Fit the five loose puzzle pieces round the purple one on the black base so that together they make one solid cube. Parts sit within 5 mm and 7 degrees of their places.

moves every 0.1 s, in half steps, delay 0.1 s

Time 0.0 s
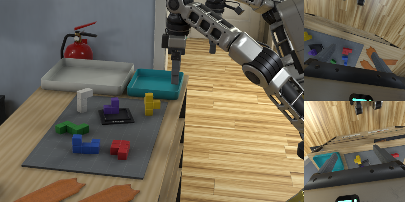C524 R558631680500600500491500400110e617603711 L522629599500600500491500400110e577609567

hold
B505500500
B518500500
B535500500
B546500500
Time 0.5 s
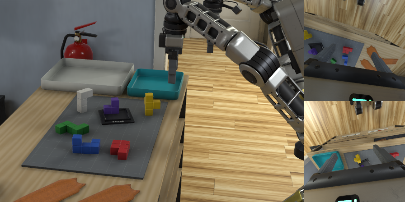C524 R553631681500600500491500400110e614603712 L518629599499600500491500400110e574608567

B547500500
B538500500
B523500501
B508500503
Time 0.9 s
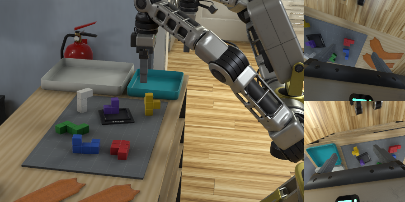C524 R534632683501600500491500400110e595603713 L498629601500600500491500400110e555609569

B500500509
B500500520
B503500532
R497502498 L497502496 B506500543
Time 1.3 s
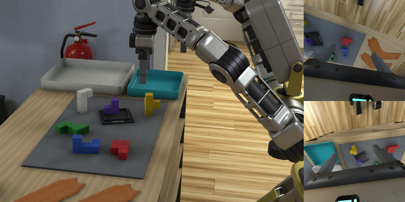C524 R531631679500600500495500400110e590603713 L499629596499600500495500400110e554609567

B508500552
B509501561
R498500499 B510501568
L501500498 B510501573
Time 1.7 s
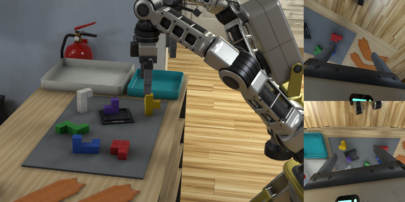C524 R518631663500600500511500401110e573603707 L500629576500600500511500401110e560608557

B510500576
B510500578
B511501579
R501500498 B511501578
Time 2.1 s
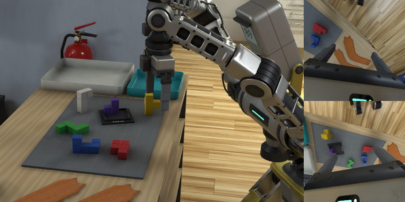C524 R506631638500600500534500406110e550603693 L509629549499600500534500406110e571608544

B510501574
B509501568
B508500562
B507500554
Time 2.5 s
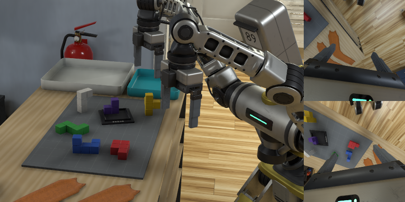C524 R501631612500600500553500415110e530603675 L522629525499600500553500415110e584608534

R499500502 B506500545
B505500535
R499500502 L499500502 B503500524
B502500512
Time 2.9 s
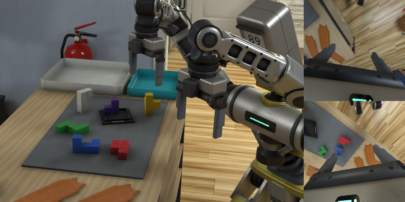C524 R500631596500600500564500423110e520603661 L532629514499600500564500423110e593608530

R500500504 L498500503
L497500501
hold
hold
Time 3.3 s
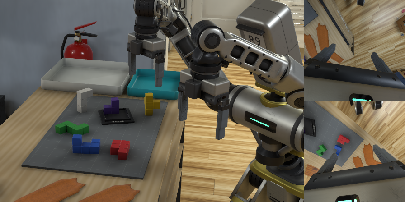C524 R499631596500600500565500424110e519603660 L533629513500600500564500424110e594609530

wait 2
L500498500
R500502500e498494503 L500492500e500492500
Re496488507 L500484500e501484498
Re492484509 L500478500e501476498
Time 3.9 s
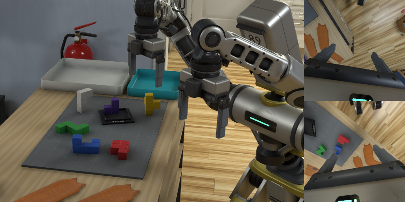C524 R499632596500600500565500424110e519602660 L533627513500600500564500424110e594607530

Re492480509 L500474500e500472500
Re491476511 L500468500e500466500
Re491472511 L500462500e500462500
Re491470511 L500460500e500460500
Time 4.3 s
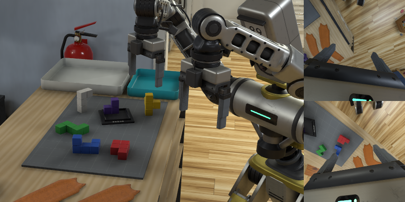C524 R499632596500600500565500424110e517598662 L533621513500600500564500424110e594602530

Re490470510 L500460500e500460500
Re490470510 L500462500e501460498
Re491472508 L500464500e501460498
Re492474507 L500468500e500466500
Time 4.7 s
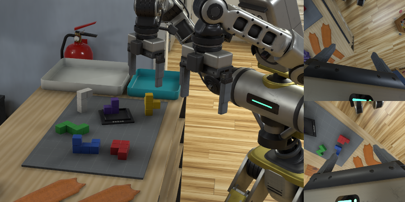C524 R499632596500600500565500424110e515592664 L533613513500600500564500423110e594593530

Re493478505 L500470500e500472500
R500498500e495484504 L500476500e500478500
Re496488503 L500486500e500484500
L500494500e500492500
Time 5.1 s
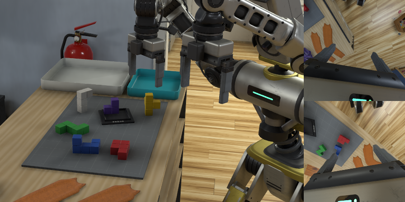C524 R499632596500600500565500424110e514587665 L533607513500600500564500424110e594587530

hold
L500498500
hold
hold
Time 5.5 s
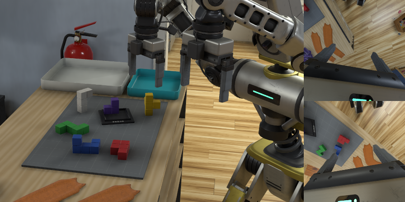C524 R499632596500600500565500424110e514587666 L533607513500600500564500424110e594586530

R498504503500502500500
R495510504500506500500
R491522508500512500500
R487536511500516500500
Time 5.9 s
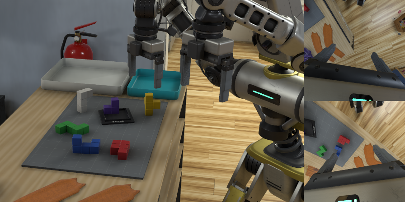C524 R499633596500600500562500422110e514587666 L533607513500600500564500424110e594586530

R482548515500522500500
R479558518500528500500
R476564519500532500500
R476568519500534500500
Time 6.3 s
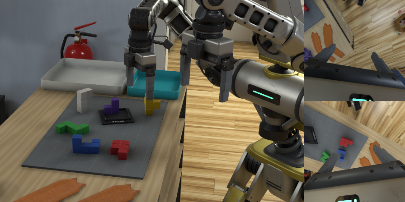C524 R495644600500600500547500412110e512590669 L533607513500600500564500424110e594586530

R475568520500534500500
R475570520500532500500
R475570520500532500500
R477570521500532500500
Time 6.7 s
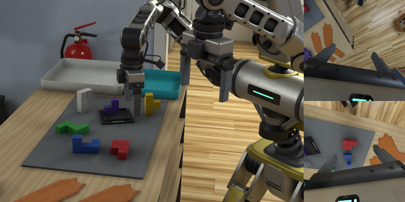C524 R489659604501600500524500403110e509594672 L533607513500600500564500424110e594586530

R477568521499532502500
R479564518499530502500
R480554514500524500500
R484542512500520500500
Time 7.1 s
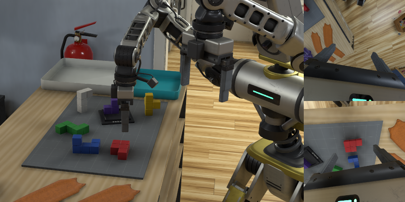C524 R484674608500600500501500400110e506599674 L533607513500600500564500424110e594586530

R489528508500514500500
R495518504500508500500
R496508503
hold
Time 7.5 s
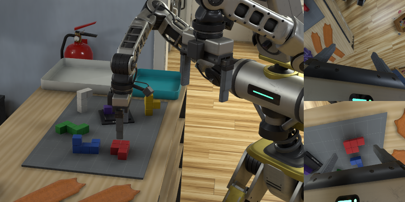C524 R482679609501600500492500400110e505601674 L533607513500600500564500424110e594586530

hold
hold
R501506498500500500488
R501516498
R502530501
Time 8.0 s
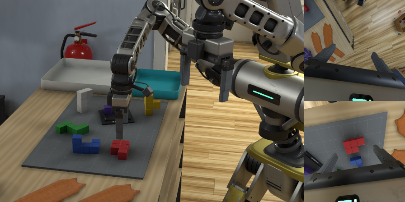C524 R482680609500600500492500400098e505601674 L533607513500600500564500424110e594586530

R502540501
R500546500
R499548497
R500548500
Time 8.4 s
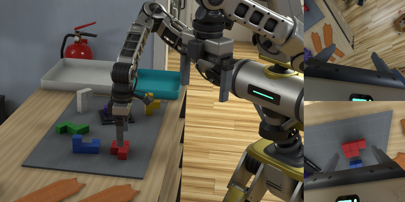C524 R482688609501600500492500400098e503603672 L533607513500600500564500424110e594586530

R501544503
R501532503
R500520500
hold
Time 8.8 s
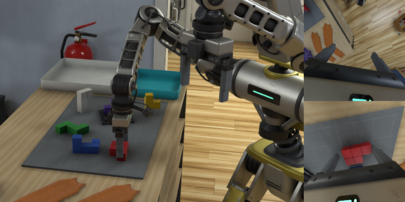C524 R482697609501600500492500400098e500606669 L533607513500600500564500424110e594586530

hold
hold
R501500503500500500495
hold
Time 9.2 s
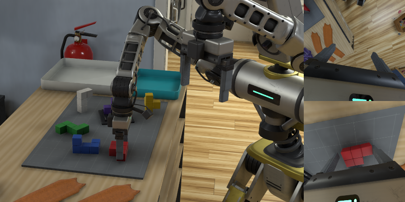C524 R482698609500600500492500400098e500606669 L533607513500600500564500424110e594586530

R500502500502500501495
hold
R500500500500500500495
hold
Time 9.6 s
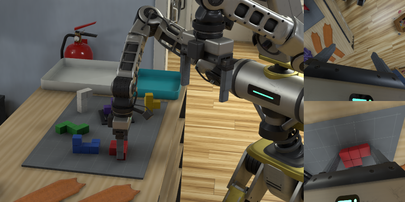C524 R482698609500600500492500400084e500606669 L533607513500600500564500424110e594586530

R500500500500500500495
hold
hold
hold
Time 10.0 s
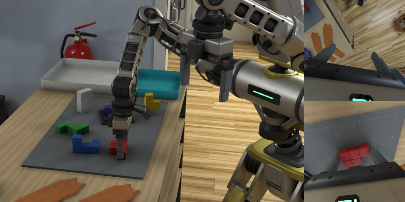C524 R482698609500600500492500400083e500606669 L533607513500600500564500424110e594586530

R500492500
R500482500
R501472498
R501464498
R501458503500502500500
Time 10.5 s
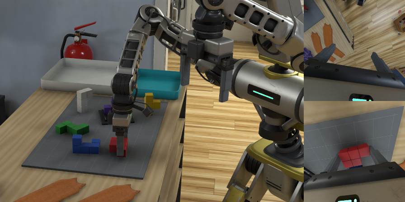C524 R482695609500600500492500400083e501605670 L533607513500600500564500424110e594586530

R501460507500506500500
R500470516500510500500
R498480524501514498500
R497490530501518498500
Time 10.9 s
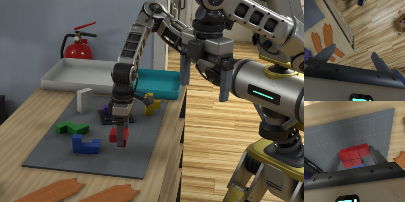C524 R483687611500600500488500401083e504603674 L533607513500600500564500424110e594586530

R494496536500522500500
R492500546500528500500
R492500555500532500500 L500500500
R492500560502536501500
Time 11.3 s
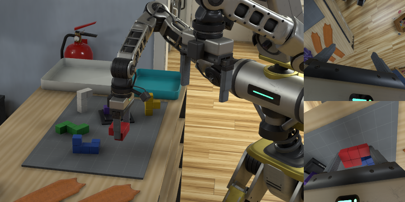C524 R481685619501600500471500404083e507605682 L533607513500600500564500424110e594586530

R492500560502538501500
R492500560500538500500
R493502561500538500500
R492500562503538499500
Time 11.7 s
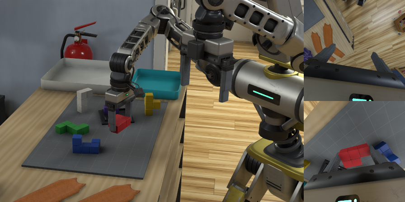C524 R479686632500600499446499416083e512610693 L533607513500600500564500424110e594586530

R491498561503538499500
R488498562502538501500
R490498563500538500500
R490500563500538500500
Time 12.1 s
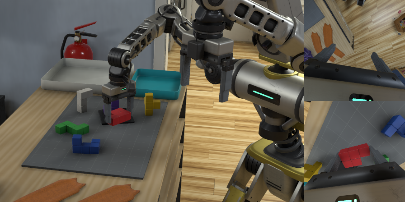C524 R477686645500600500425500434083e519610700 L533607513500600500564500424110e594586530

R491500561500536500500
R492500560502536501500
R491500557502534501500
R493502549500530500500
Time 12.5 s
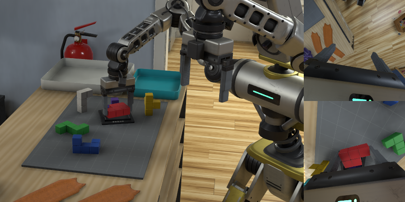C524 R475686658500600499409500458083e527605703 L533607513500600500564500424110e594586530

R495504541500526500500
R495508534503520499500
R496514528503514499500
R496518519500510500500
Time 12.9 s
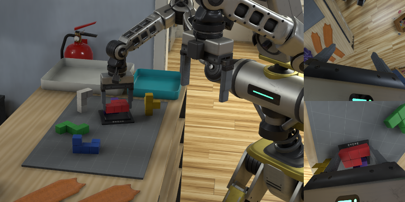C524 R474687668500600500403500476083e530603703 L533607513500600500564500424110e594586530

R499518511500506500500
R500516504500504500500
R500514500
R501512498
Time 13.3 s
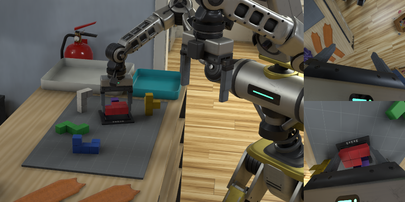C524 R474690670500600500402500482083e529604704 L533607513500600500564500424110e594586530

R503510499
hold
hold
hold
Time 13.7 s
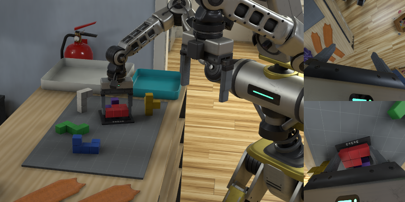C524 R474693670500600500402500482083e529604704 L533607513500600500564500424110e594586530

R500500500
R501502503
R502504505
R502506505
R502504505
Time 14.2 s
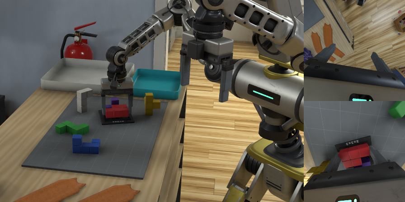C524 R474693671500600500402500482083e529604704 L533607513500600500564500424110e594586530

R503504504500498500500
hold
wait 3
R499502502
R499506502
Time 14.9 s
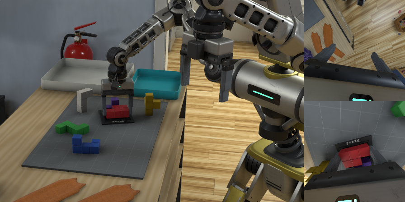C524 R474694672500600500402500481083e529605704 L533607513500600500564500424110e594586530

R500508500
R498506499
R498504499
R500504500
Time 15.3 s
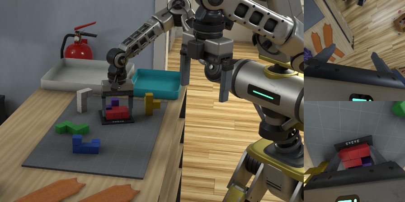C524 R474695672500600500402500481083e529605704 L533607513500600500564500424110e594586530

R500504500
hold
hold
hold
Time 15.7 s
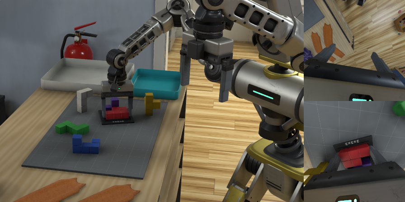C524 R474696672500600500402500481083e528605704 L533607513500600500564500424110e594586530

R500500500500500500514
R501500498500500500512
hold
R500500500
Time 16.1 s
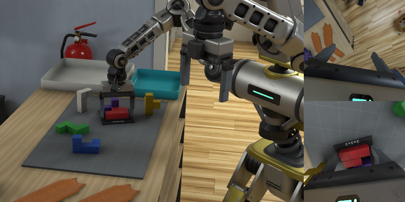C524 R474696672500600500402500481095e528606704 L533607513500600500564500424110e594586530

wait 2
R499492502
R499482502
R500468500
R503456499
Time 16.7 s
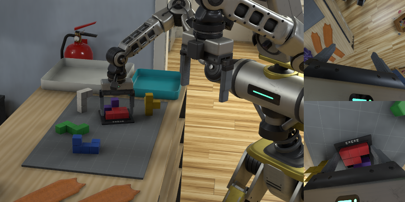C524 R474693672500600500402500481095e529605704 L533607513500600500564500424110e594586530

R503448499
R502446501
R507448504500502500500
R516452509500502500495
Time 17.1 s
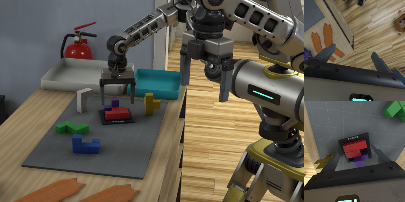C524 R474682672500600500402500481095e533601704 L533607513500600500564500424110e594586530

R532464516500502500500
R548478525498504499495
R557490530
R561496534500504500495e568504522
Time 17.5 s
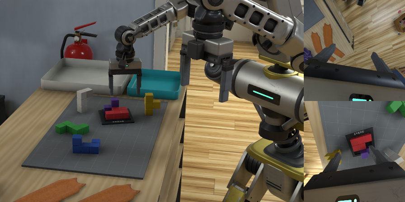C524 R482675676500600499401500484086e543597705 L533607513500600500564500424110e594586530

R563500535501504498500e572524531
R564500534501504498495e574536532
R560500532501504498500e570542530
R552500529500504500495e564542525
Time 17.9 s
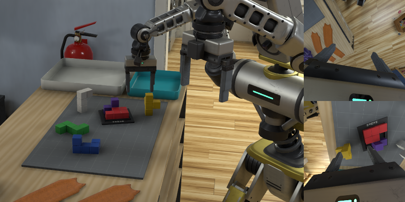C524 R496675684500600500401500486076e558601710 L533607513500600500564500424110e594586530

R538502522500504500500e546534517
R524502511501502498495e529520509
R511500504e510510503
R502500501500500500495
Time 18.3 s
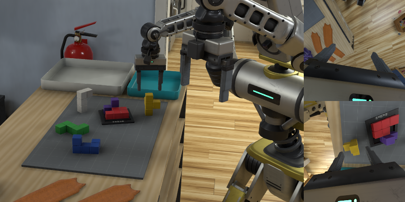C524 R503676687500600500401500488066e569608714 L533607513500600500564500424110e594586530

hold
R500500500500500500495
hold
R500500500500500500495
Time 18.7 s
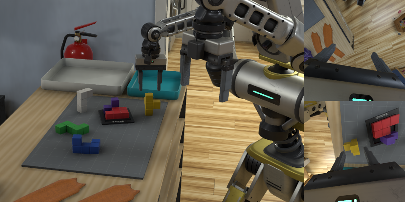C524 R503675687500600499401500488056e569608715 L533607513500600500564500424110e594586530

R499506502e500508504
R499512502500500500495e495518509
R500522500e494524510
R500530500500500500496e493520508
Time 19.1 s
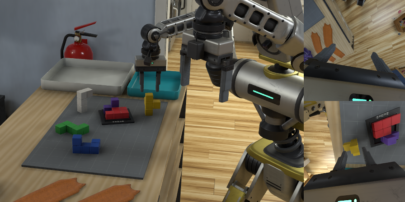C524 R503677688500600499401500488046e569610715 L533607513500600500564500423110e594586530

R498534499e490516506
R498532499
R500524500
R500516500
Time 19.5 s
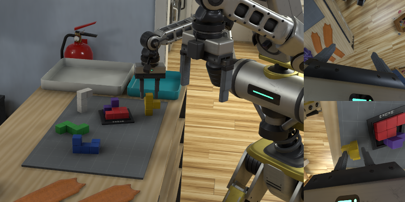C524 R503684688500600499401500489042e567614717 L533607513500600500564500424110e594586530

R500508500
hold
hold
hold
R500500500500500500495
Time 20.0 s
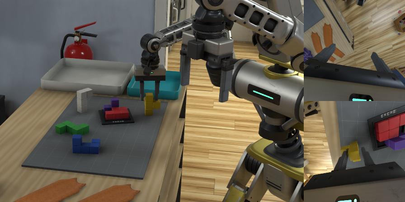C524 R503686688500600499401500488042e567614717 L533607513500600500564500424110e594586530

hold
R500500500500500500495
hold
R500500500500500500495
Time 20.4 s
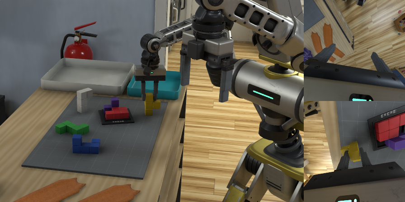C524 R503686688500600499401500488032e567614717 L533607513500600500564500424110e594586530

hold
R500500500500500500495
hold
hold
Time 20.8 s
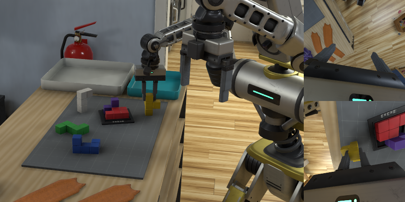C524 R503686688500600499401500488027e567614717 L533607513500600500564500424110e594586530

hold
R499492502
R499484502
R499470502
R502458501
R502452501e506508501
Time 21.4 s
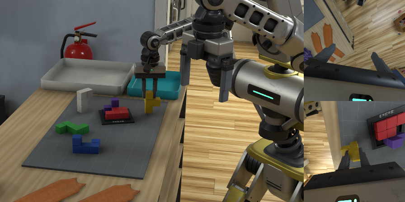C524 R503682688500600499401500488027e568613717 L533607513500600500564500424110e594586530

R498450499e503510504
R490452497
R482454495
R468466491501498498500
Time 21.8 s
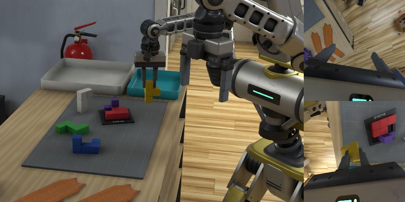C524 R502672688500600499401500488027e569614717 L533607513500600500564500423110e594586530

R454478488500496500500
R443492484500494500500
R437498481500494500500
R431500480500494500500
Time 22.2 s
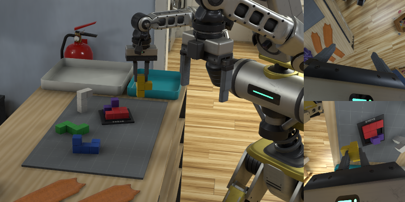C524 R493666685500600500401500486027e558612717 L533607513500600500564500424110e594586530

R428500480
R429500483501494503500
R432500482501494503500
R441498483500496500500
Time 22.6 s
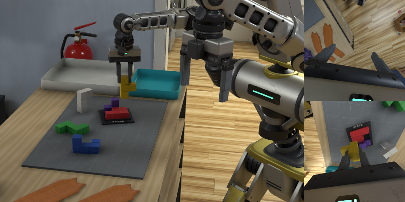C524 R478666681501600500402500482027e542615714 L533607513500600500564500424110e594586530

R449500485500496500500
R465506489
R479512493
R490518497
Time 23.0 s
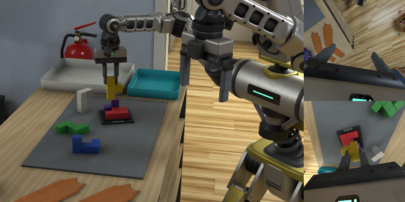C524 R467667678501600500402501479027e531619711 L533607513500600500564500424110e594586530

R496526500500498500500
R499528502
R500528500
R500522500
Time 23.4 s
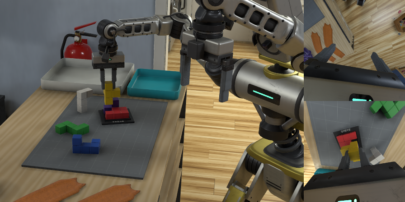C524 R466672677501600500402501478027e529620711 L533607513500600500564500424110e594586530

R500514500
R500506500
hold
R500500500
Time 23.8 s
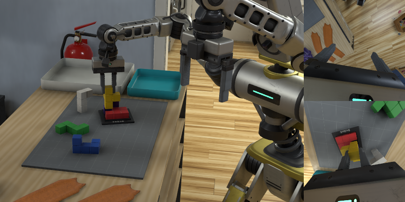C524 R466675677501600500402500478027e529620711 L533607513500600500564500424110e594586530

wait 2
R500500500
R500502500
R498504499
R497504498
R498504499500502500500
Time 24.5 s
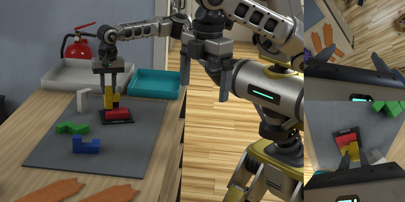C524 R466676677500600500402500478027e529620711 L533607513500600500564500424110e594586530

R498504499
hold
hold
hold
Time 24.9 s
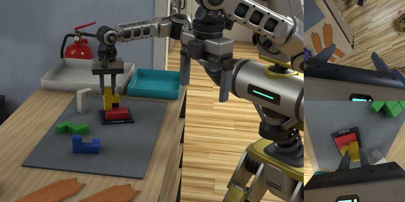C524 R465677677500600500402500479027e529620711 L533607513500600500564500424110e594586530

hold
R501502498
R501504498
R501506498
R500508500
R500510500
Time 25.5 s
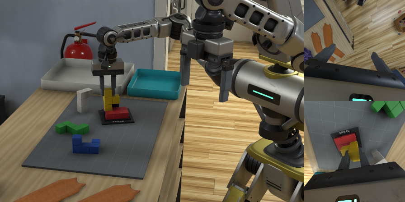C524 R465678677500600500402500479027e529620711 L533607513500600500564500424110e594586530

R500510500
R502510501
R502510501
R500508500
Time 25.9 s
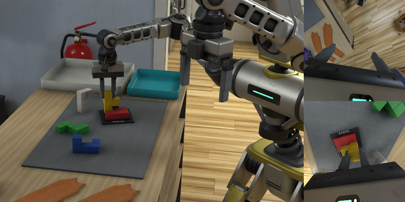C524 R465680677501600500402501479027e529620711 L533607513500600500564500424110e594586530

R500506500
hold
hold
R500500500
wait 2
R500502500
R500504500
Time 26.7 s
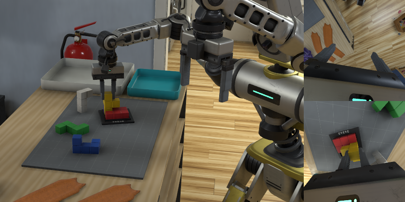C524 R465681677500600500402500479027e529620711 L533607513500600500564500424110e594586530

R500506500
R502506501
R502508501
R502506501499498502500
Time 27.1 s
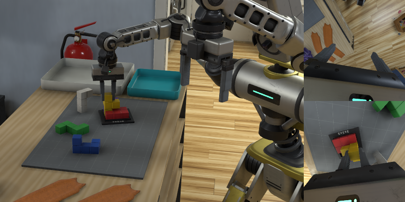C524 R465682677501600500402501479027e529620711 L533607513500600500564500424110e594586530

R502506501
R502504501500500500500
hold
hold
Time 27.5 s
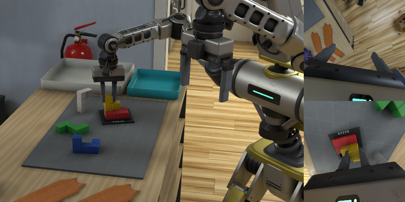C524 R466684677500600499402500478027e529620711 L533607513500600500564500424110e594586530

R500500500500500500517
hold
hold
hold
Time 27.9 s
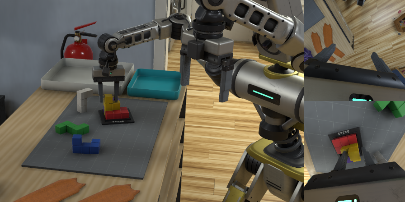C524 R466684677500600499402500478044e529620711 L533607513500600500564500424110e594586530

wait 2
R500494500
R498488499
R498478499
R500472500
R499468502e502502501
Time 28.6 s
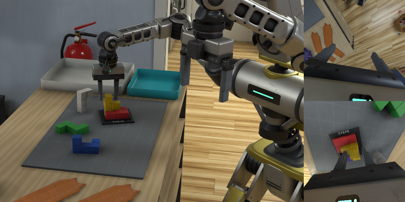C524 R466681677500600499402500478044e529620711 L533607513500600500564500424110e594586530

R500470500e497506501
R498476492
R495484484500502500500
R491492467500504500500
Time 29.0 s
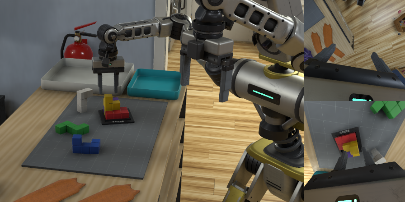C524 R465675677500600499402500478044e529621711 L533607513500600500564500423110e594586530

R486496451501506498500
R480500434501506498500
R474502419500508500500
R473502409500510500500
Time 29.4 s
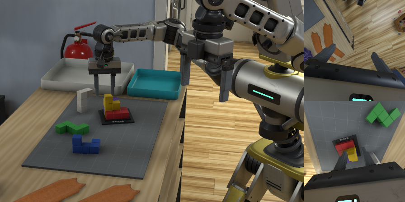C524 R463674667500600500402500482044e521626708 L533607513500600500564500424110e594586530

R471502405500510500500
R471502405500510500500e424596414
R472500406499510502500e440550418
R473502405501508503500e448516420
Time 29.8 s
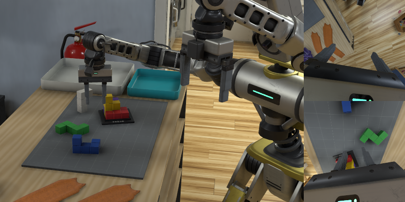C524 R456674647501600500401501490044e504647693 L533607513500600500564500424110e594586530

R472508404502508501500e456506420
R469516404500510500500e463498424
R470522410499510502500e469490430
R476524425499508502500e477484443
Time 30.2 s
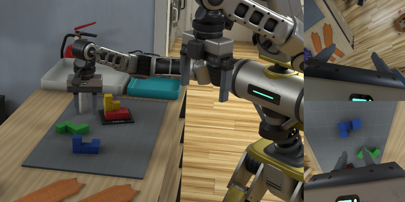C524 R450676626501600500400501497044e494649676 L533607513500600500564500424110e594586530

R481526439e484490454
R489526459497504501500e490500469
R494526474
R496520486
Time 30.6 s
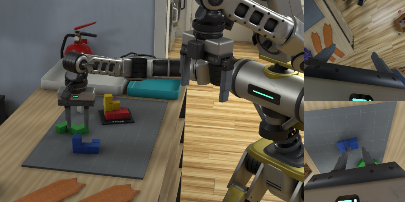C524 R446681613500600500400500501044e491647665 L533607513500600500564500424110e594586530

R499514497500500500500
hold
hold
hold
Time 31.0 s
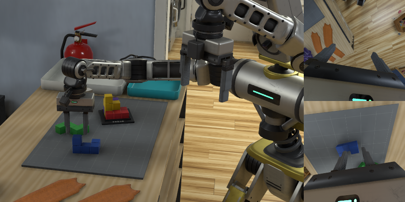C524 R446684611500600500400500501044e491648664 L533607513500600500564500424110e594586530

R500506500
R500512500
R500520500
R502524501
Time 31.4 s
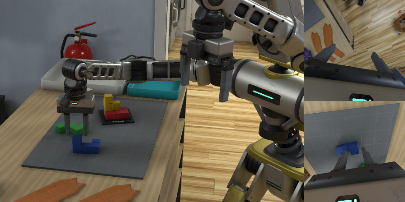C524 R446686611500600499400500501044e491649665 L533607513500600500564500424110e594586530

R502528501
R500528500
R500522500
R500514500
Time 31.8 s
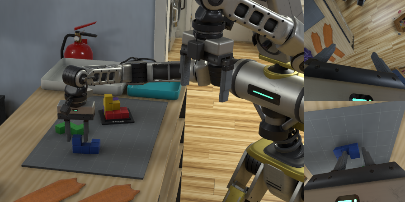C524 R446692611500600499400500501044e491651666 L533607513500600500564500424110e594586530

R500506500
R500502500
hold
hold
R500500500500500500495
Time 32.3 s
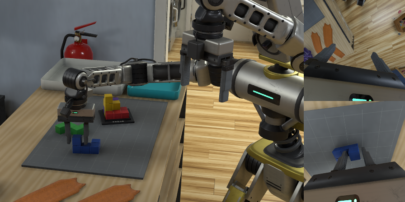C524 R446693611500600499400500501044e491652666 L533607513500600500564500424110e594586530

hold
R500500500500500500495
hold
R500500500500500500495
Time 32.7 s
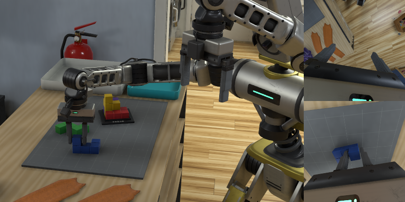C524 R446693611500600499400500501035e491652666 L533607513500600500564500424110e594586530

hold
R500500500500500500495
hold
R500500500500500500495
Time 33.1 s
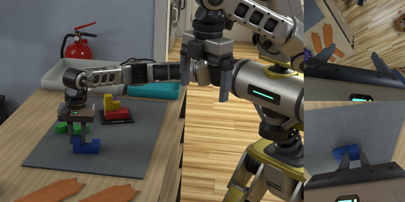C524 R446693611500600499400500501027e491652666 L533607513500600500564500424110e594586530

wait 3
R500492500
R499484502
R499472502
R501462503
R503454506
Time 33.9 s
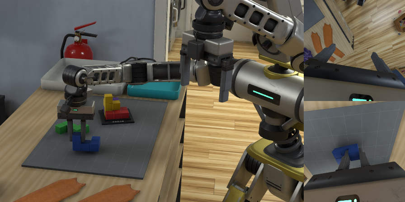C524 R446690611500600499400500501027e491650666 L533607513500600500564500424110e594586530

R507452516500498500500
R513454530500496500500e502472524
R518456542500496500500e510474540
R524466559501494498500e516478553
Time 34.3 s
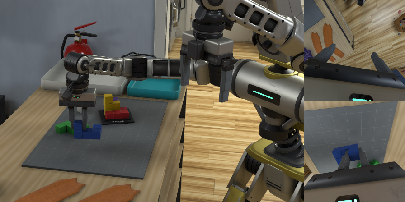C524 R448680615500600499400500500027e491646668 L533607513500600500564500424110e594586530

R527480570501492498500e525488565
R529492578500490500500
R531500584500490500500
R534500586501490498500
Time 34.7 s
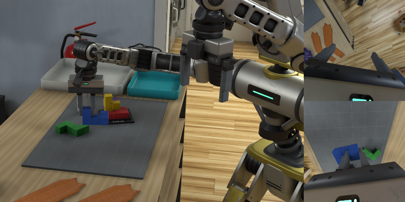C524 R453675629499600500400499494027e497643682 L533607513500600500564500424110e594586530

R535498584501490498500
R535496584501490498500
R534496583500490500500
R531498579500490500500
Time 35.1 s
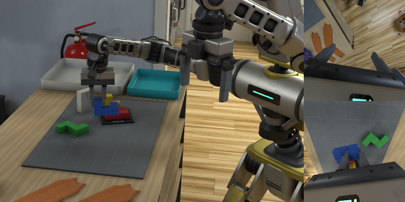C524 R461674650500600500401500486027e512638702 L533607513500600500564500424110e594586530

R529502576501492498500
R524502564501494498500
R519502548500494500500
R515504534
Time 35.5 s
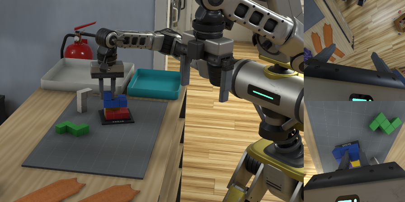C524 R466675664500600500402500481027e521635709 L533607513500600500564500424110e594586530

R511508522500498500500
R505514512
R500520504
R499522502
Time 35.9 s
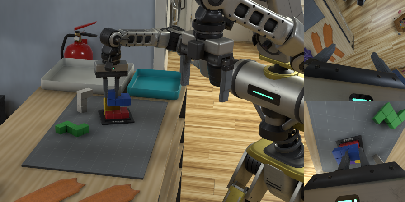C524 R469677669500600500402500478027e526633712 L533607513500600500564500424110e594586530

R500520500
R500516500
R500512500
hold
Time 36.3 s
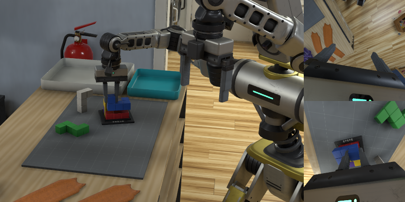C524 R469681669500600500402500479027e526633712 L533607513500600500564500424110e594586530

hold
hold
R499502502
R496504503
R495506504
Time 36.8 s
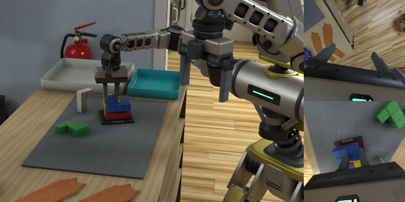C524 R469682669500600500402500478027e527632712 L533607513500600500564500424110e594586530

R495508504500498500500
R495506504
R496504503
R499504502
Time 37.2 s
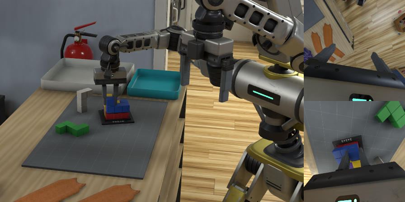C524 R468683670500600500403500478027e527632712 L533607513500600500564500424110e594586530

R500504500
R500502500
hold
hold
R500502500500500500517
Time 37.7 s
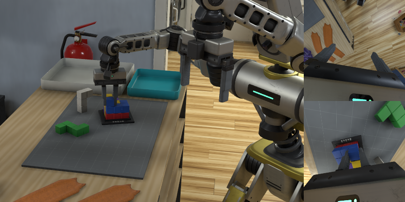C524 R468684670500600500403500478027e526632712 L533607513500600500564500424110e594586530

hold
hold
hold
hold
hold
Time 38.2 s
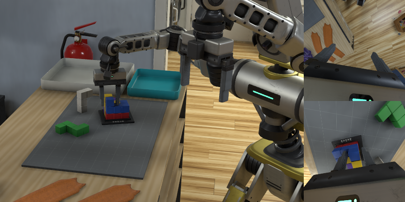C524 R468684670500600500403500478044e526632712 L533607513500600500564500424110e594586530

R500494500
R499486502
R499478502
R500474500
R501472498
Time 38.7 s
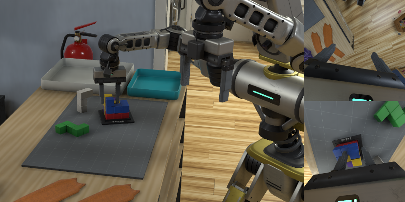C524 R468681671500600500403500478044e526632712 L533607513500600500564500424110e594586530

R501472498
R498478499500502500500
R495486502500506500500
R492494507500510500500
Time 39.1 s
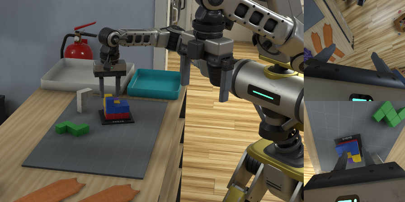C524 R467676670500600500402500478044e526633712 L533607513500600500564500424110e594586530

R487498511500514500500
R480500514500520500500
R477502517500524500500
R472502521500530500500
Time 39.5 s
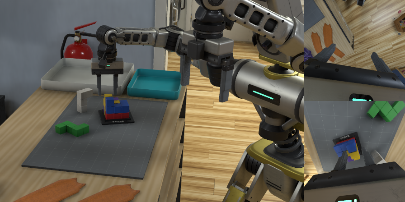C524 R465675672500600500401500489044e524633711 L533607513500600500564500424110e594586530

R468502524500534500500
R467502523500534500500
R467502523500534500500
R466502524500536500500
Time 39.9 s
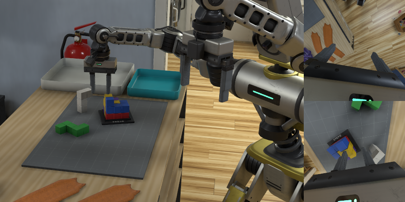C524 R458675677500600499401500513044e521634709 L533607513500600500564500424110e594586530

R466504524502536501500
R466504524502534501500
R466502524500534500500
R466500524500534500500
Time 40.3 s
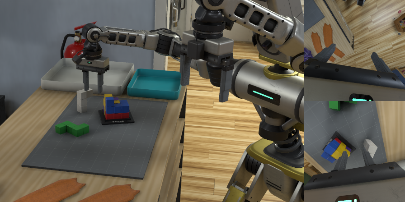C524 R451676682500600500408500538044e517636706 L533607513500600500564500424110e594586530

R468500524502534501500
R472500521502532501500
R476502519500528500500
R480500516499522502500
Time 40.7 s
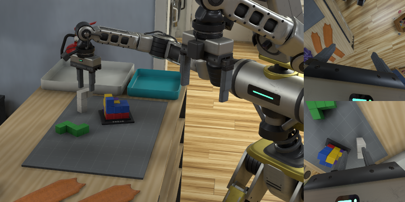C524 R444676687500600500420500560044e512638702 L533607513500600500564500424110e594586530

R483500514501516503500
R489500508502512501500
R493500505
R496500503500502500500
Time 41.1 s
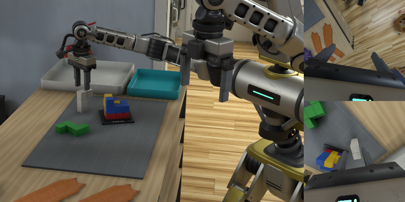C524 R440676690500600500429500570044e510639700 L533607513500600500564500424110e594586530

hold
hold
R500504500
R500510500
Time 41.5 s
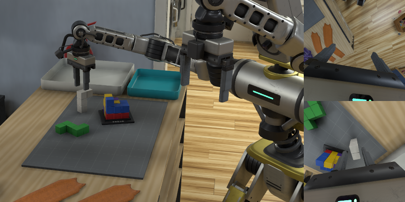C524 R440676690500600500430500571044e509639699 L533607513500600500564500424110e594586530

R500520500
R502528501
R500530500
R500528500
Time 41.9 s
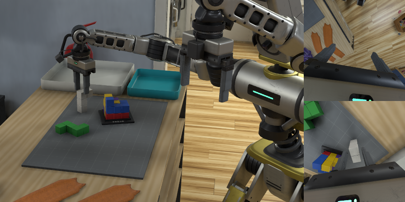C524 R440681690500600500430500571044e510639700 L533607513500600500564500424110e594586530

R500522500
R500516500
R500508500
hold
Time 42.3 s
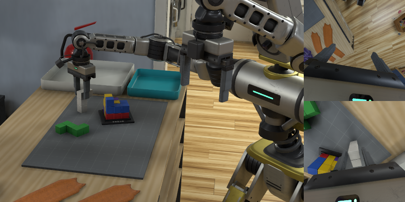C524 R440685690500600500430500571044e511639701 L533607513500600500564500424110e594586530

hold
R500500500500500500495
hold
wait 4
R498500499500500500495
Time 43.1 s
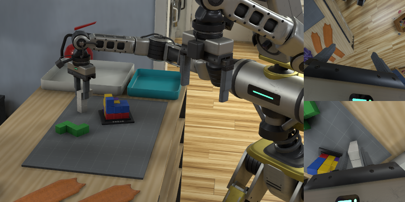C524 R440685690500600500430500571039e511639701 L533607513500600500564500424110e594586530

hold
R500500500500500500495
hold
R500500500500500500495
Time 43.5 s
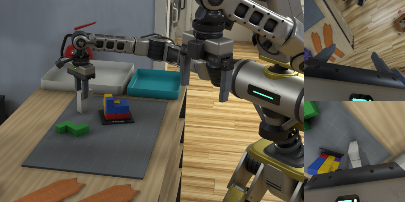C524 R440685690500600500430500571029e511639701 L533607513500600500564500424110e594586530

R500500500
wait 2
R500496500500500500495
R500490500
R498478499
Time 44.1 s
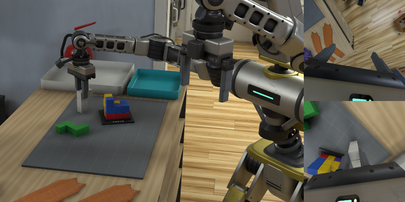C524 R440685690500600500430500571027e511639701 L533607513500600500564500424110e594586530

R498470499
R500464500500502500500
R502458501500504500500
R504458500500506500500
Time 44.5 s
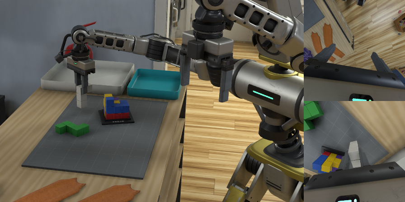C524 R440679690500600500430500571027e510639700 L533607513500600500564500424110e594586530

R504460500500508500500
R505464498500512500500
R510468499501514498500
R512478500501518498500
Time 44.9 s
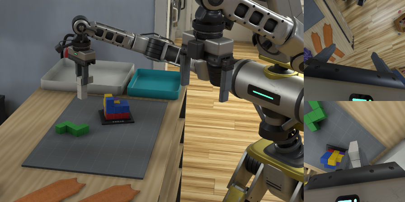C524 R440671690499600500435500576027e508639699 L533607513500600500564500424110e594586530

R513486501500520500500
R516492500500524500500
R519498499500526500500
R522500498500530500500
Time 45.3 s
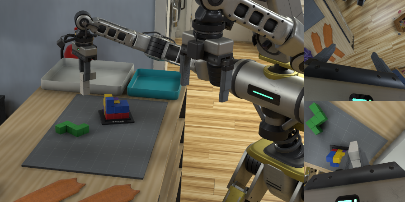C524 R443667690500600500447500585027e510638700 L533607513500600500564500424110e594586530

R523500499500532500500
R523500499500536500500
R524500498498538499500
R526500499498538499500
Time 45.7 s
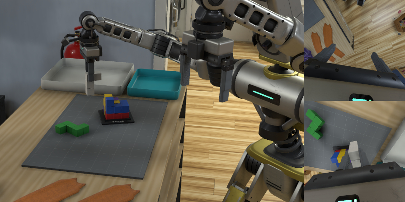C524 R449667690500600500472500596027e516636705 L533607513500600500564500424110e594586530

R528500500500538500500e523496520
R525498500500538500500
R523498499500538500500
R523500499500538500500
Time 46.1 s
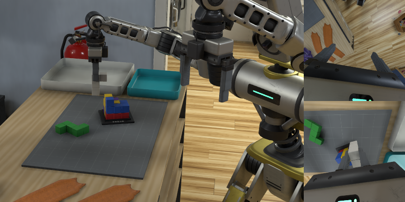C524 R454667690499600500497500600027e520635708 L533607513500600500564500423110e594586530

R524500498500538500500
R524500498498538499500
R525500500500538500500
R526498499500538500500
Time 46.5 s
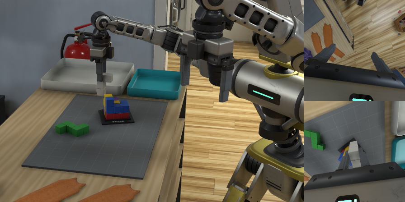C524 R459667690499600500526500597027e525633711 L533607513500600500564500424110e594586530

R524498498501538498500
R524500498499540497500e520486509
R524500498500540500500e526480510
R525498500500538500500e529474509
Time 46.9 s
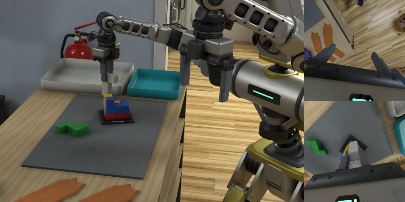C524 R464667689500600500552500585027e529631713 L533607513500600500564500424110e594586529

R525498500500538500500e526478508
R523500499500538500500e526482508
R523500499500538500500e526488508
R523500499498536499500e521496507
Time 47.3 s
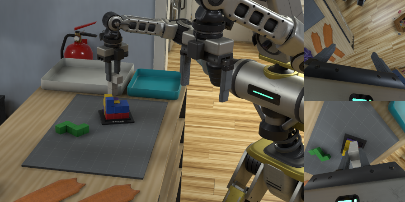C524 R470667689500600501575500567027e535627715 L533607513500600500564500424110e594586530

R522500498498534499500e519496506
R519500499500530500500
R518500501500528500500
R516500500500524500500
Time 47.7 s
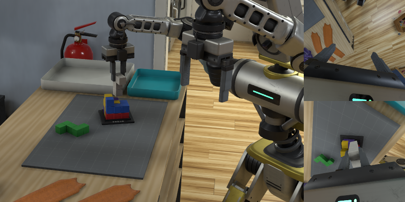C524 R474667689500600500589500546027e540625717 L533607513500600500564500424110e594586530

R515500502500522500500
R513500501500518500500
R512500500500516500500
R508504498500512500500
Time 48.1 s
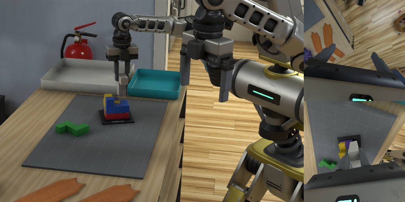C524 R478667689500600500595500530027e543624717 L533607513500600500564500424110e594586530

R507508499501510498500
R504514500500506500500
R502520501500504500500
R500524500
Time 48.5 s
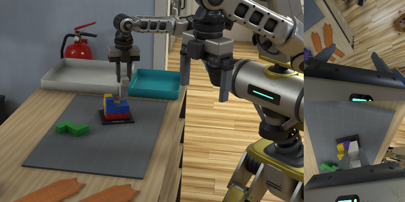C524 R479669689500600500597500522027e545623718 L533607513500600500564500424110e594586530

R500528500
R500528500
R500526500
R499526497e501508503
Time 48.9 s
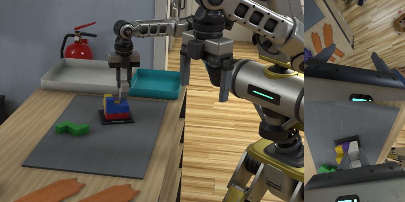C524 R479675689500600500598500522027e545623718 L533607513500600500564500424110e594586530

R498524499e499508502
R498516499e502502501
R502510501e502502501
hold
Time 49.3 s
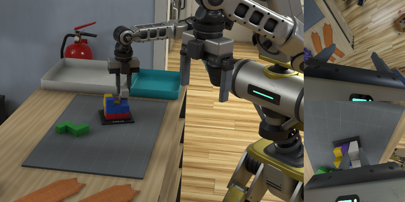C524 R479680689500600500598500522027e545624718 L533607513500600500564500424110e594586530

hold
hold
R498500499
R497502496
R496504495
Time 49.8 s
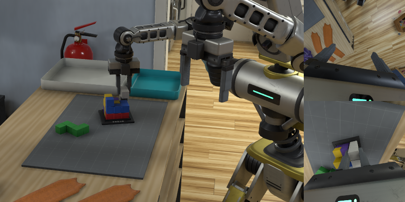C524 R479680689500600500598500522027e545625718 L533607513500600500564500424110e594586530

R497506494
R498504495
R499502497
R499500497
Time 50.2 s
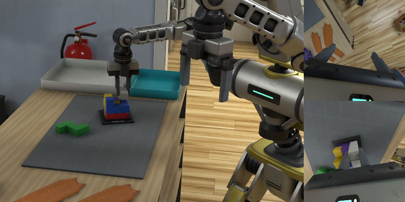C524 R479681688500600501598500522027e544625718 L533607513500600500564500424110e594586530

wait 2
R500500500
hold
R500502500
R500504500
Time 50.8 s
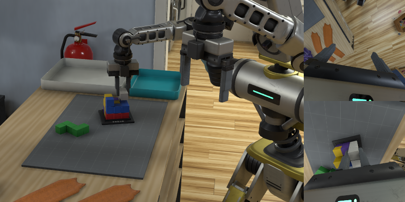C524 R478681687500600501598500522027e543625718 L533607513500600500564500424110e594586530

R502506501
R502508501
R500508500
R501508498
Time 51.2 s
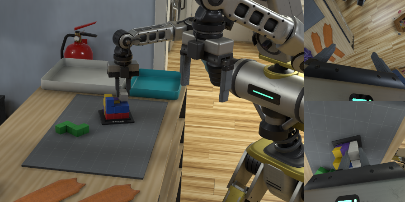C524 R478683687500600500598500522027e544625718 L533607513500600500564500424110e594586530

R502508501
R502504501
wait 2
R503502502
hold
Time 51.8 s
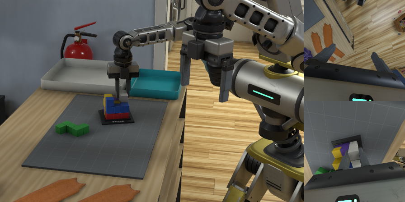C524 R478683687500600500598500522027e544625718 L533607513500600500564500424110e594586530

hold
R503502502501498498500
hold
hold
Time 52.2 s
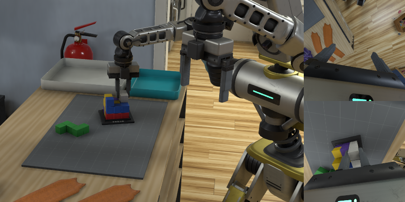C524 R478683687499600500597501522027e544625718 L533607513500600500564500424110e594586530

hold
R503500502
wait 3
R502500501
hold
R500502500
hold
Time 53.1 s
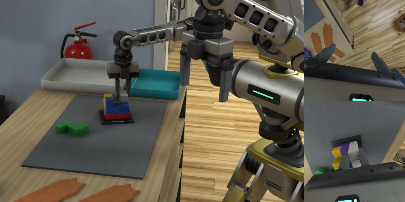C524 R478683687499600500597501522027e544625718 L533607513500600500564500424110e594586530

hold
R500502500500500500514
hold
hold
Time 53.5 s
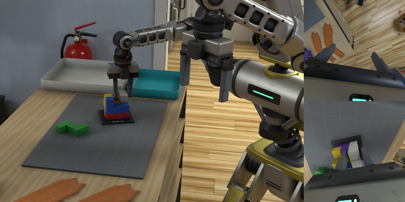C524 R478684687500600500597500522041e544625718 L533607513500600500564500424110e594586530

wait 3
R500494500
R500486500
R501476498
R501470498
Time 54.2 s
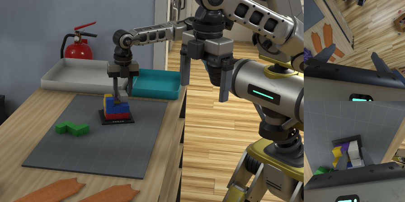C524 R478682687500600500597500522041e544625718 L533607513500600500564500424110e594586530

R500468500
R499468502
R498474499
R499482497501498498500
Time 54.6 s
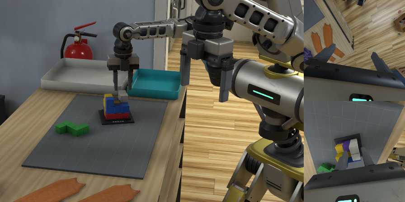C524 R478675687499600500597500522041e544624718 L533607513500600500564500424110e594586530

R497492496501494498500
R493498496500492500500
R491500495500490500500
R491500492500486500500e489510499
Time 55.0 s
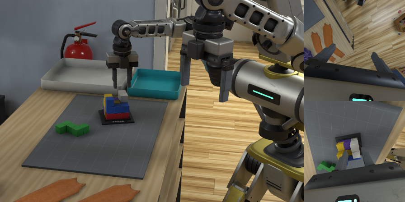C524 R477673686500600501596500527041e542624717 L533607513500600500564500424110e594586530

R488500489500484500500e485514498
R487502486500482500500
R486502485500478500500
R484500484500474500540
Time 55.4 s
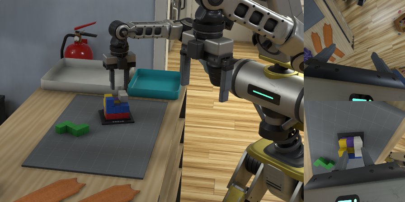C524 R475673684500600501592500539041e539626717 L533607513500600500564500424110e594586530

R482500483500472500540
R480500479500470500540
R478500478500466500530
R476500477500464500500
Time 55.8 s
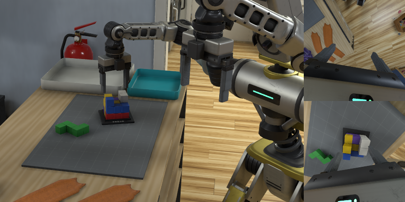C524 R471673680500600501581500558097e534627715 L533607513500600500564500424110e594586530

R475500475499464502500
R475500475499462502500
R475500475500462500500
R473500475500462500500
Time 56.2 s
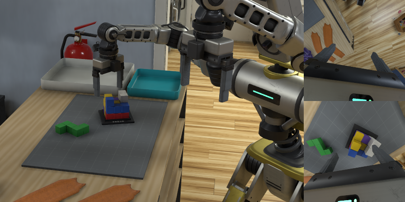C524 R466673674500600500562500578104e527630712 L533607513500600500564500424110e594586530

R473500475500464500500
R475500475500464500500
R475500475500462500500
R475500475500462500500
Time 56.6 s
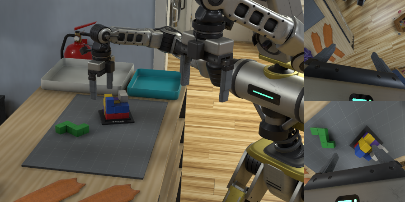C524 R460673669500600500538500593104e520633708 L533607513500600500564500424110e594586530

R475500475500462500500
R475500475500462500500
R473500475499464502500
R474500476499464502500
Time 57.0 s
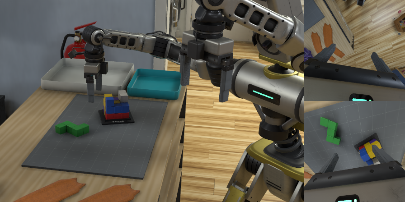C524 R454673663500600500510500600104e513637703 L533607513500600500564500424110e594586530

R475500475500462500500
R475500475502462501500
R477502476502462501500
R476500477500464500500
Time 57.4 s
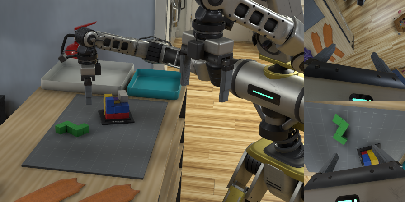C524 R449673658500600500482500598104e507641696 L533607513500600500564500424110e594586530

R476500477500464500500
R475500475500464500500
R477502476500466500500
R478504478500468500500
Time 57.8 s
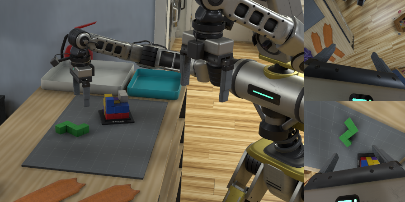C524 R443673652500600500453500588104e500644688 L533607513500600500564500424110e594586530

R481508480499470502500
R482514483499474502500e490498485
R486520485500478500500
R487522486500480500500
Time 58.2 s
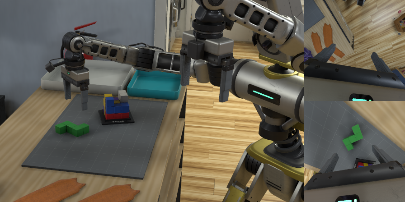C524 R440676649500600500438500578104e498644684 L533607513500600500564500424110e594586530

R488526489500482500500
R492528491500484500500
R493530492500488500500
R494532494500492500500
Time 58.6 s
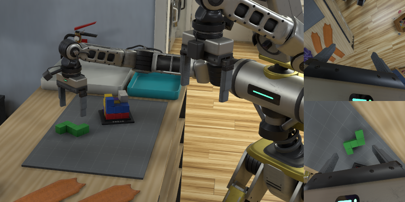C524 R438681646500600500428500569104e497646682 L533607513500600500564500424110e594586530

R495532497499494502500
R498532499
R501532498
R501532498500500500500
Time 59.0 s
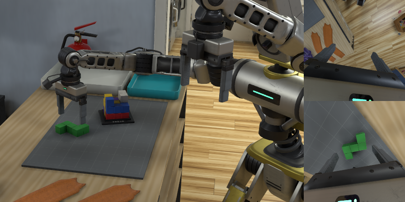C524 R437688645500600499425500567104e497647682 L533607513500600500564500424110e594586530

R499532502
R499532502
R499528502
R500524500
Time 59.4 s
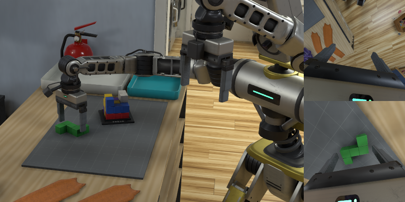C524 R437695645500600500425500567104e498649683 L533607513500600500564500424110e594586530

R500520500
R500516500
R500510500
R500506500
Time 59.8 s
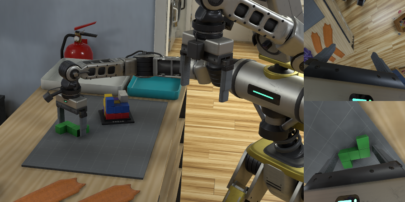C524 R437699646500600500425500567104e498650683 L533607513500600500564500424110e594586530

hold
hold
hold
R500500500500500500495
hold
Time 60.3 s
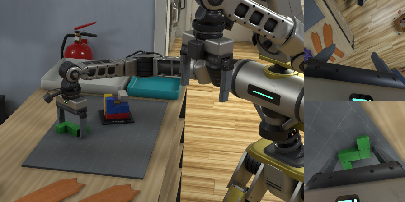C524 R437700645500600500425500567104e498650683 L533607513500600500564500424110e594586530

hold
R500500500500500500495
hold
R500500500500500500495
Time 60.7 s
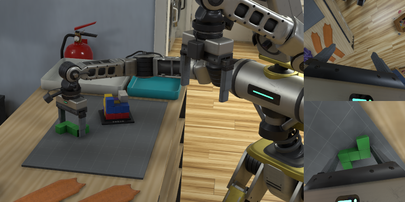C524 R437700645500600500425500567094e498650683 L533607513500600500564500424110e594586530

hold
R500500500500500500495
hold
R500500500500500500495
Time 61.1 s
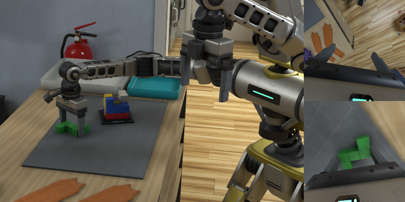C524 R437700645500600500425500567084e498650683 L533607513500600500564500424110e594586530

hold
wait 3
R500494500
R501488498
R501476498
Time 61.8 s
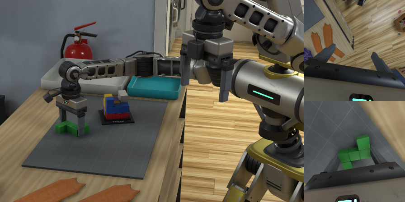C524 R437699645500600500425500567083e498650683 L533607513500600500564500424110e594586530

R501466498
R503456499
R503450499
R503448502500502500500
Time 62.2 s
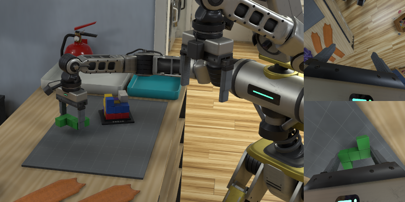C524 R437691645500600499425500567083e498649683 L533607513500600500564500424110e594586530

R506450506500504500500
R514448515501506498500
R522448522501510498500
R530452528500516500500
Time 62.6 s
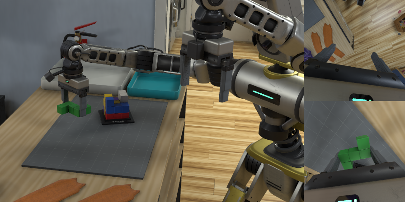C524 R439680647500600500428500569083e498646684 L533607513500600500564500424110e594586530

R538462535500520500500
R542474540500520500500
R544484543500522500500
R546492544501524498500
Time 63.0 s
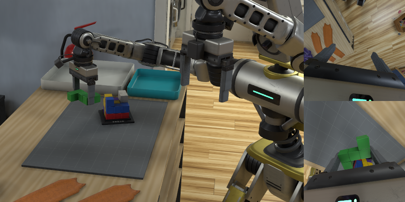C524 R448673655499600500439500579083e503642692 L533607513500600500564500424110e594586530

R547496543499524497500
R545500542498524499500
R547502543500524500500
R548500545500524500500
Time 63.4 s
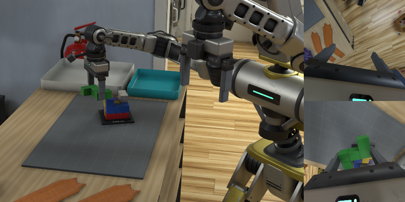C524 R458672665499600500454500589083e513637703 L533607513500600500564500424110e594586530

R548498545501522498500
R545498542501520498500e554476530
R541500537500520500500e552484527
R533500530500516500500
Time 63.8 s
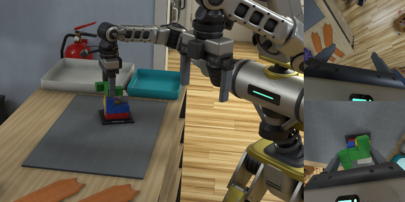C524 R468672674500600500469499595083e526630711 L533607513500600500564500424110e594586530

R526502524498512499500
R518508517500508500500
R510510510500506500500
R505508503
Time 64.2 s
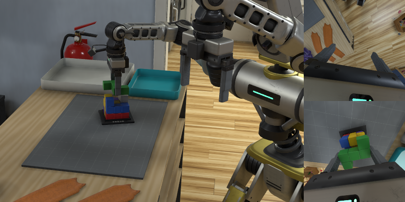C524 R473673678499600500478500597083e534628715 L533607513500600500564500424110e594586530

R500508500
R498506499
R500504500
R500502500
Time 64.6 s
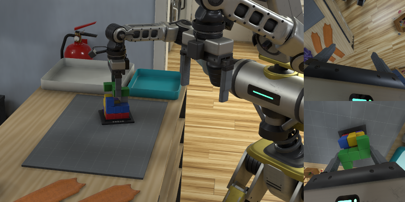C524 R473675679500600500478500598083e535628715 L533607513500600500564500424110e594586530

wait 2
R500500500
R500502500
R499504502
R499506502500498500500
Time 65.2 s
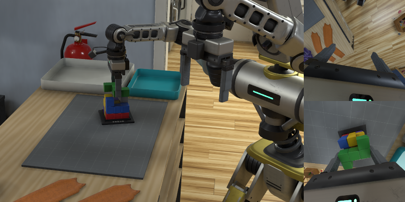C524 R473675679500600500478500598083e535628715 L533607513500600500564500424110e594586530

hold
R500504500
hold
hold
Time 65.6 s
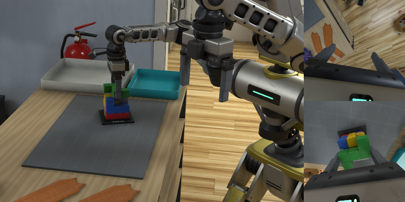C524 R473676679500600500477500597083e535627715 L533607513500600500564500424110e594586530

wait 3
R501502498
R501504498
R500504500
R500504500
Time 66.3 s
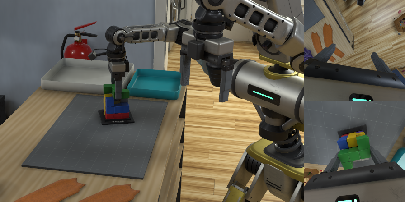C524 R473677679500600500477500597083e535627715 L533607513500600500564500424110e594586530

R500506500
R500506500
R500504500
hold
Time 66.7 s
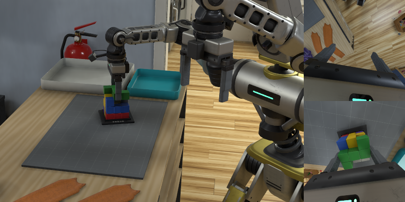C524 R473678679500600500478500597083e535627715 L533607513500600500564500424110e594586530

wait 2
R500502500
R500504500
R500508500
R499510502
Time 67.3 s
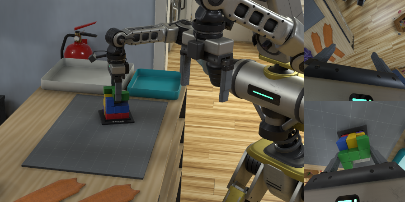C524 R473679679500600500478500597083e535627715 L533607513500600500564500424110e594586530

R500510500
R500510500
R500512500
R500512500
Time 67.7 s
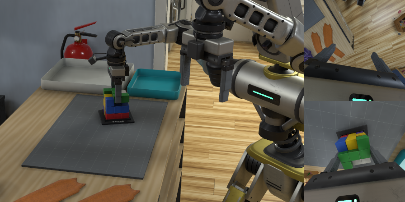C524 R473681679500600500478500597083e535627715 L533607513500600500564500424110e594586530

R501510498
R501510498
R500508500
R500504500
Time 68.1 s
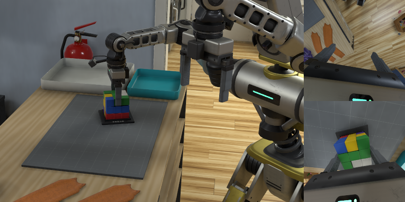C524 R473684679500600500478500597083e535627715 L533607513500600500564500424110e594586530

hold
hold
R500504500500502500527
hold
hold
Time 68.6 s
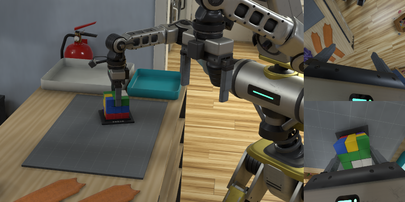C524 R473684679499600500478500598095e535627715 L533607513500600500564500424110e594586530

hold
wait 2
R500492500
R500482500
R499470502
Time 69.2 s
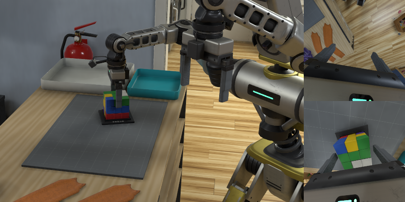C524 R473683679500600500478500598110e535627715 L533607513500600500564500424110e594586530

R499462502
R500456500
R501454498e494506499
R504454500e496506500
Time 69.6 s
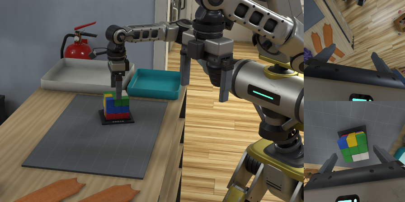C524 R473675679499600500478500598110e535627715 L533607513500600500564500424110e594586530

R512454502e503502502
R528460507e518492505
R543468508e539474508
R551474511e552462509
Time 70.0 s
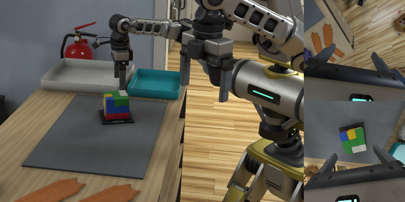C524 R477666680499600500478500598110e536627716 L533607513500600500564500424110e594586530

R554476510e558462507
R557476509e559470506
R557478509
R554480510
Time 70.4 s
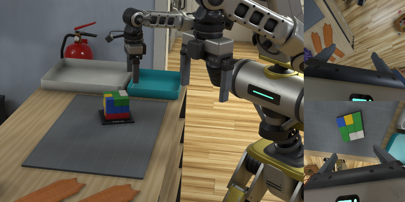C524 R489660682499600500478500598110e549620718 L533607513500600500564500424110e594586530

R547482510
R533486507
R520492505
R508496502
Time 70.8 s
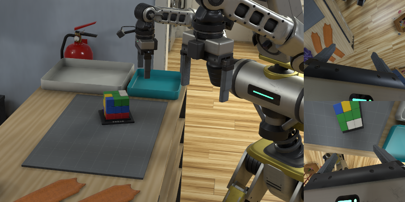C524 R498657684499600500478500598110e559619719 L533607513500600500564500424110e594586530

hold
hold
hold
hold
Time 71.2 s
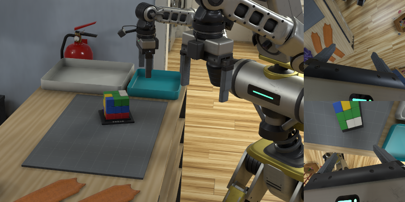C524 R498657684499600500478500598110e559618719 L533607513500600500564500424110e594586530

hold
hold
hold
hold
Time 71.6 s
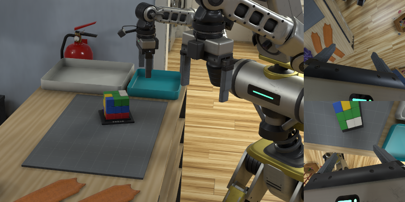C524 R498657684500600500478500598110e559618719 L533607513500600500564500424110e594586530

done
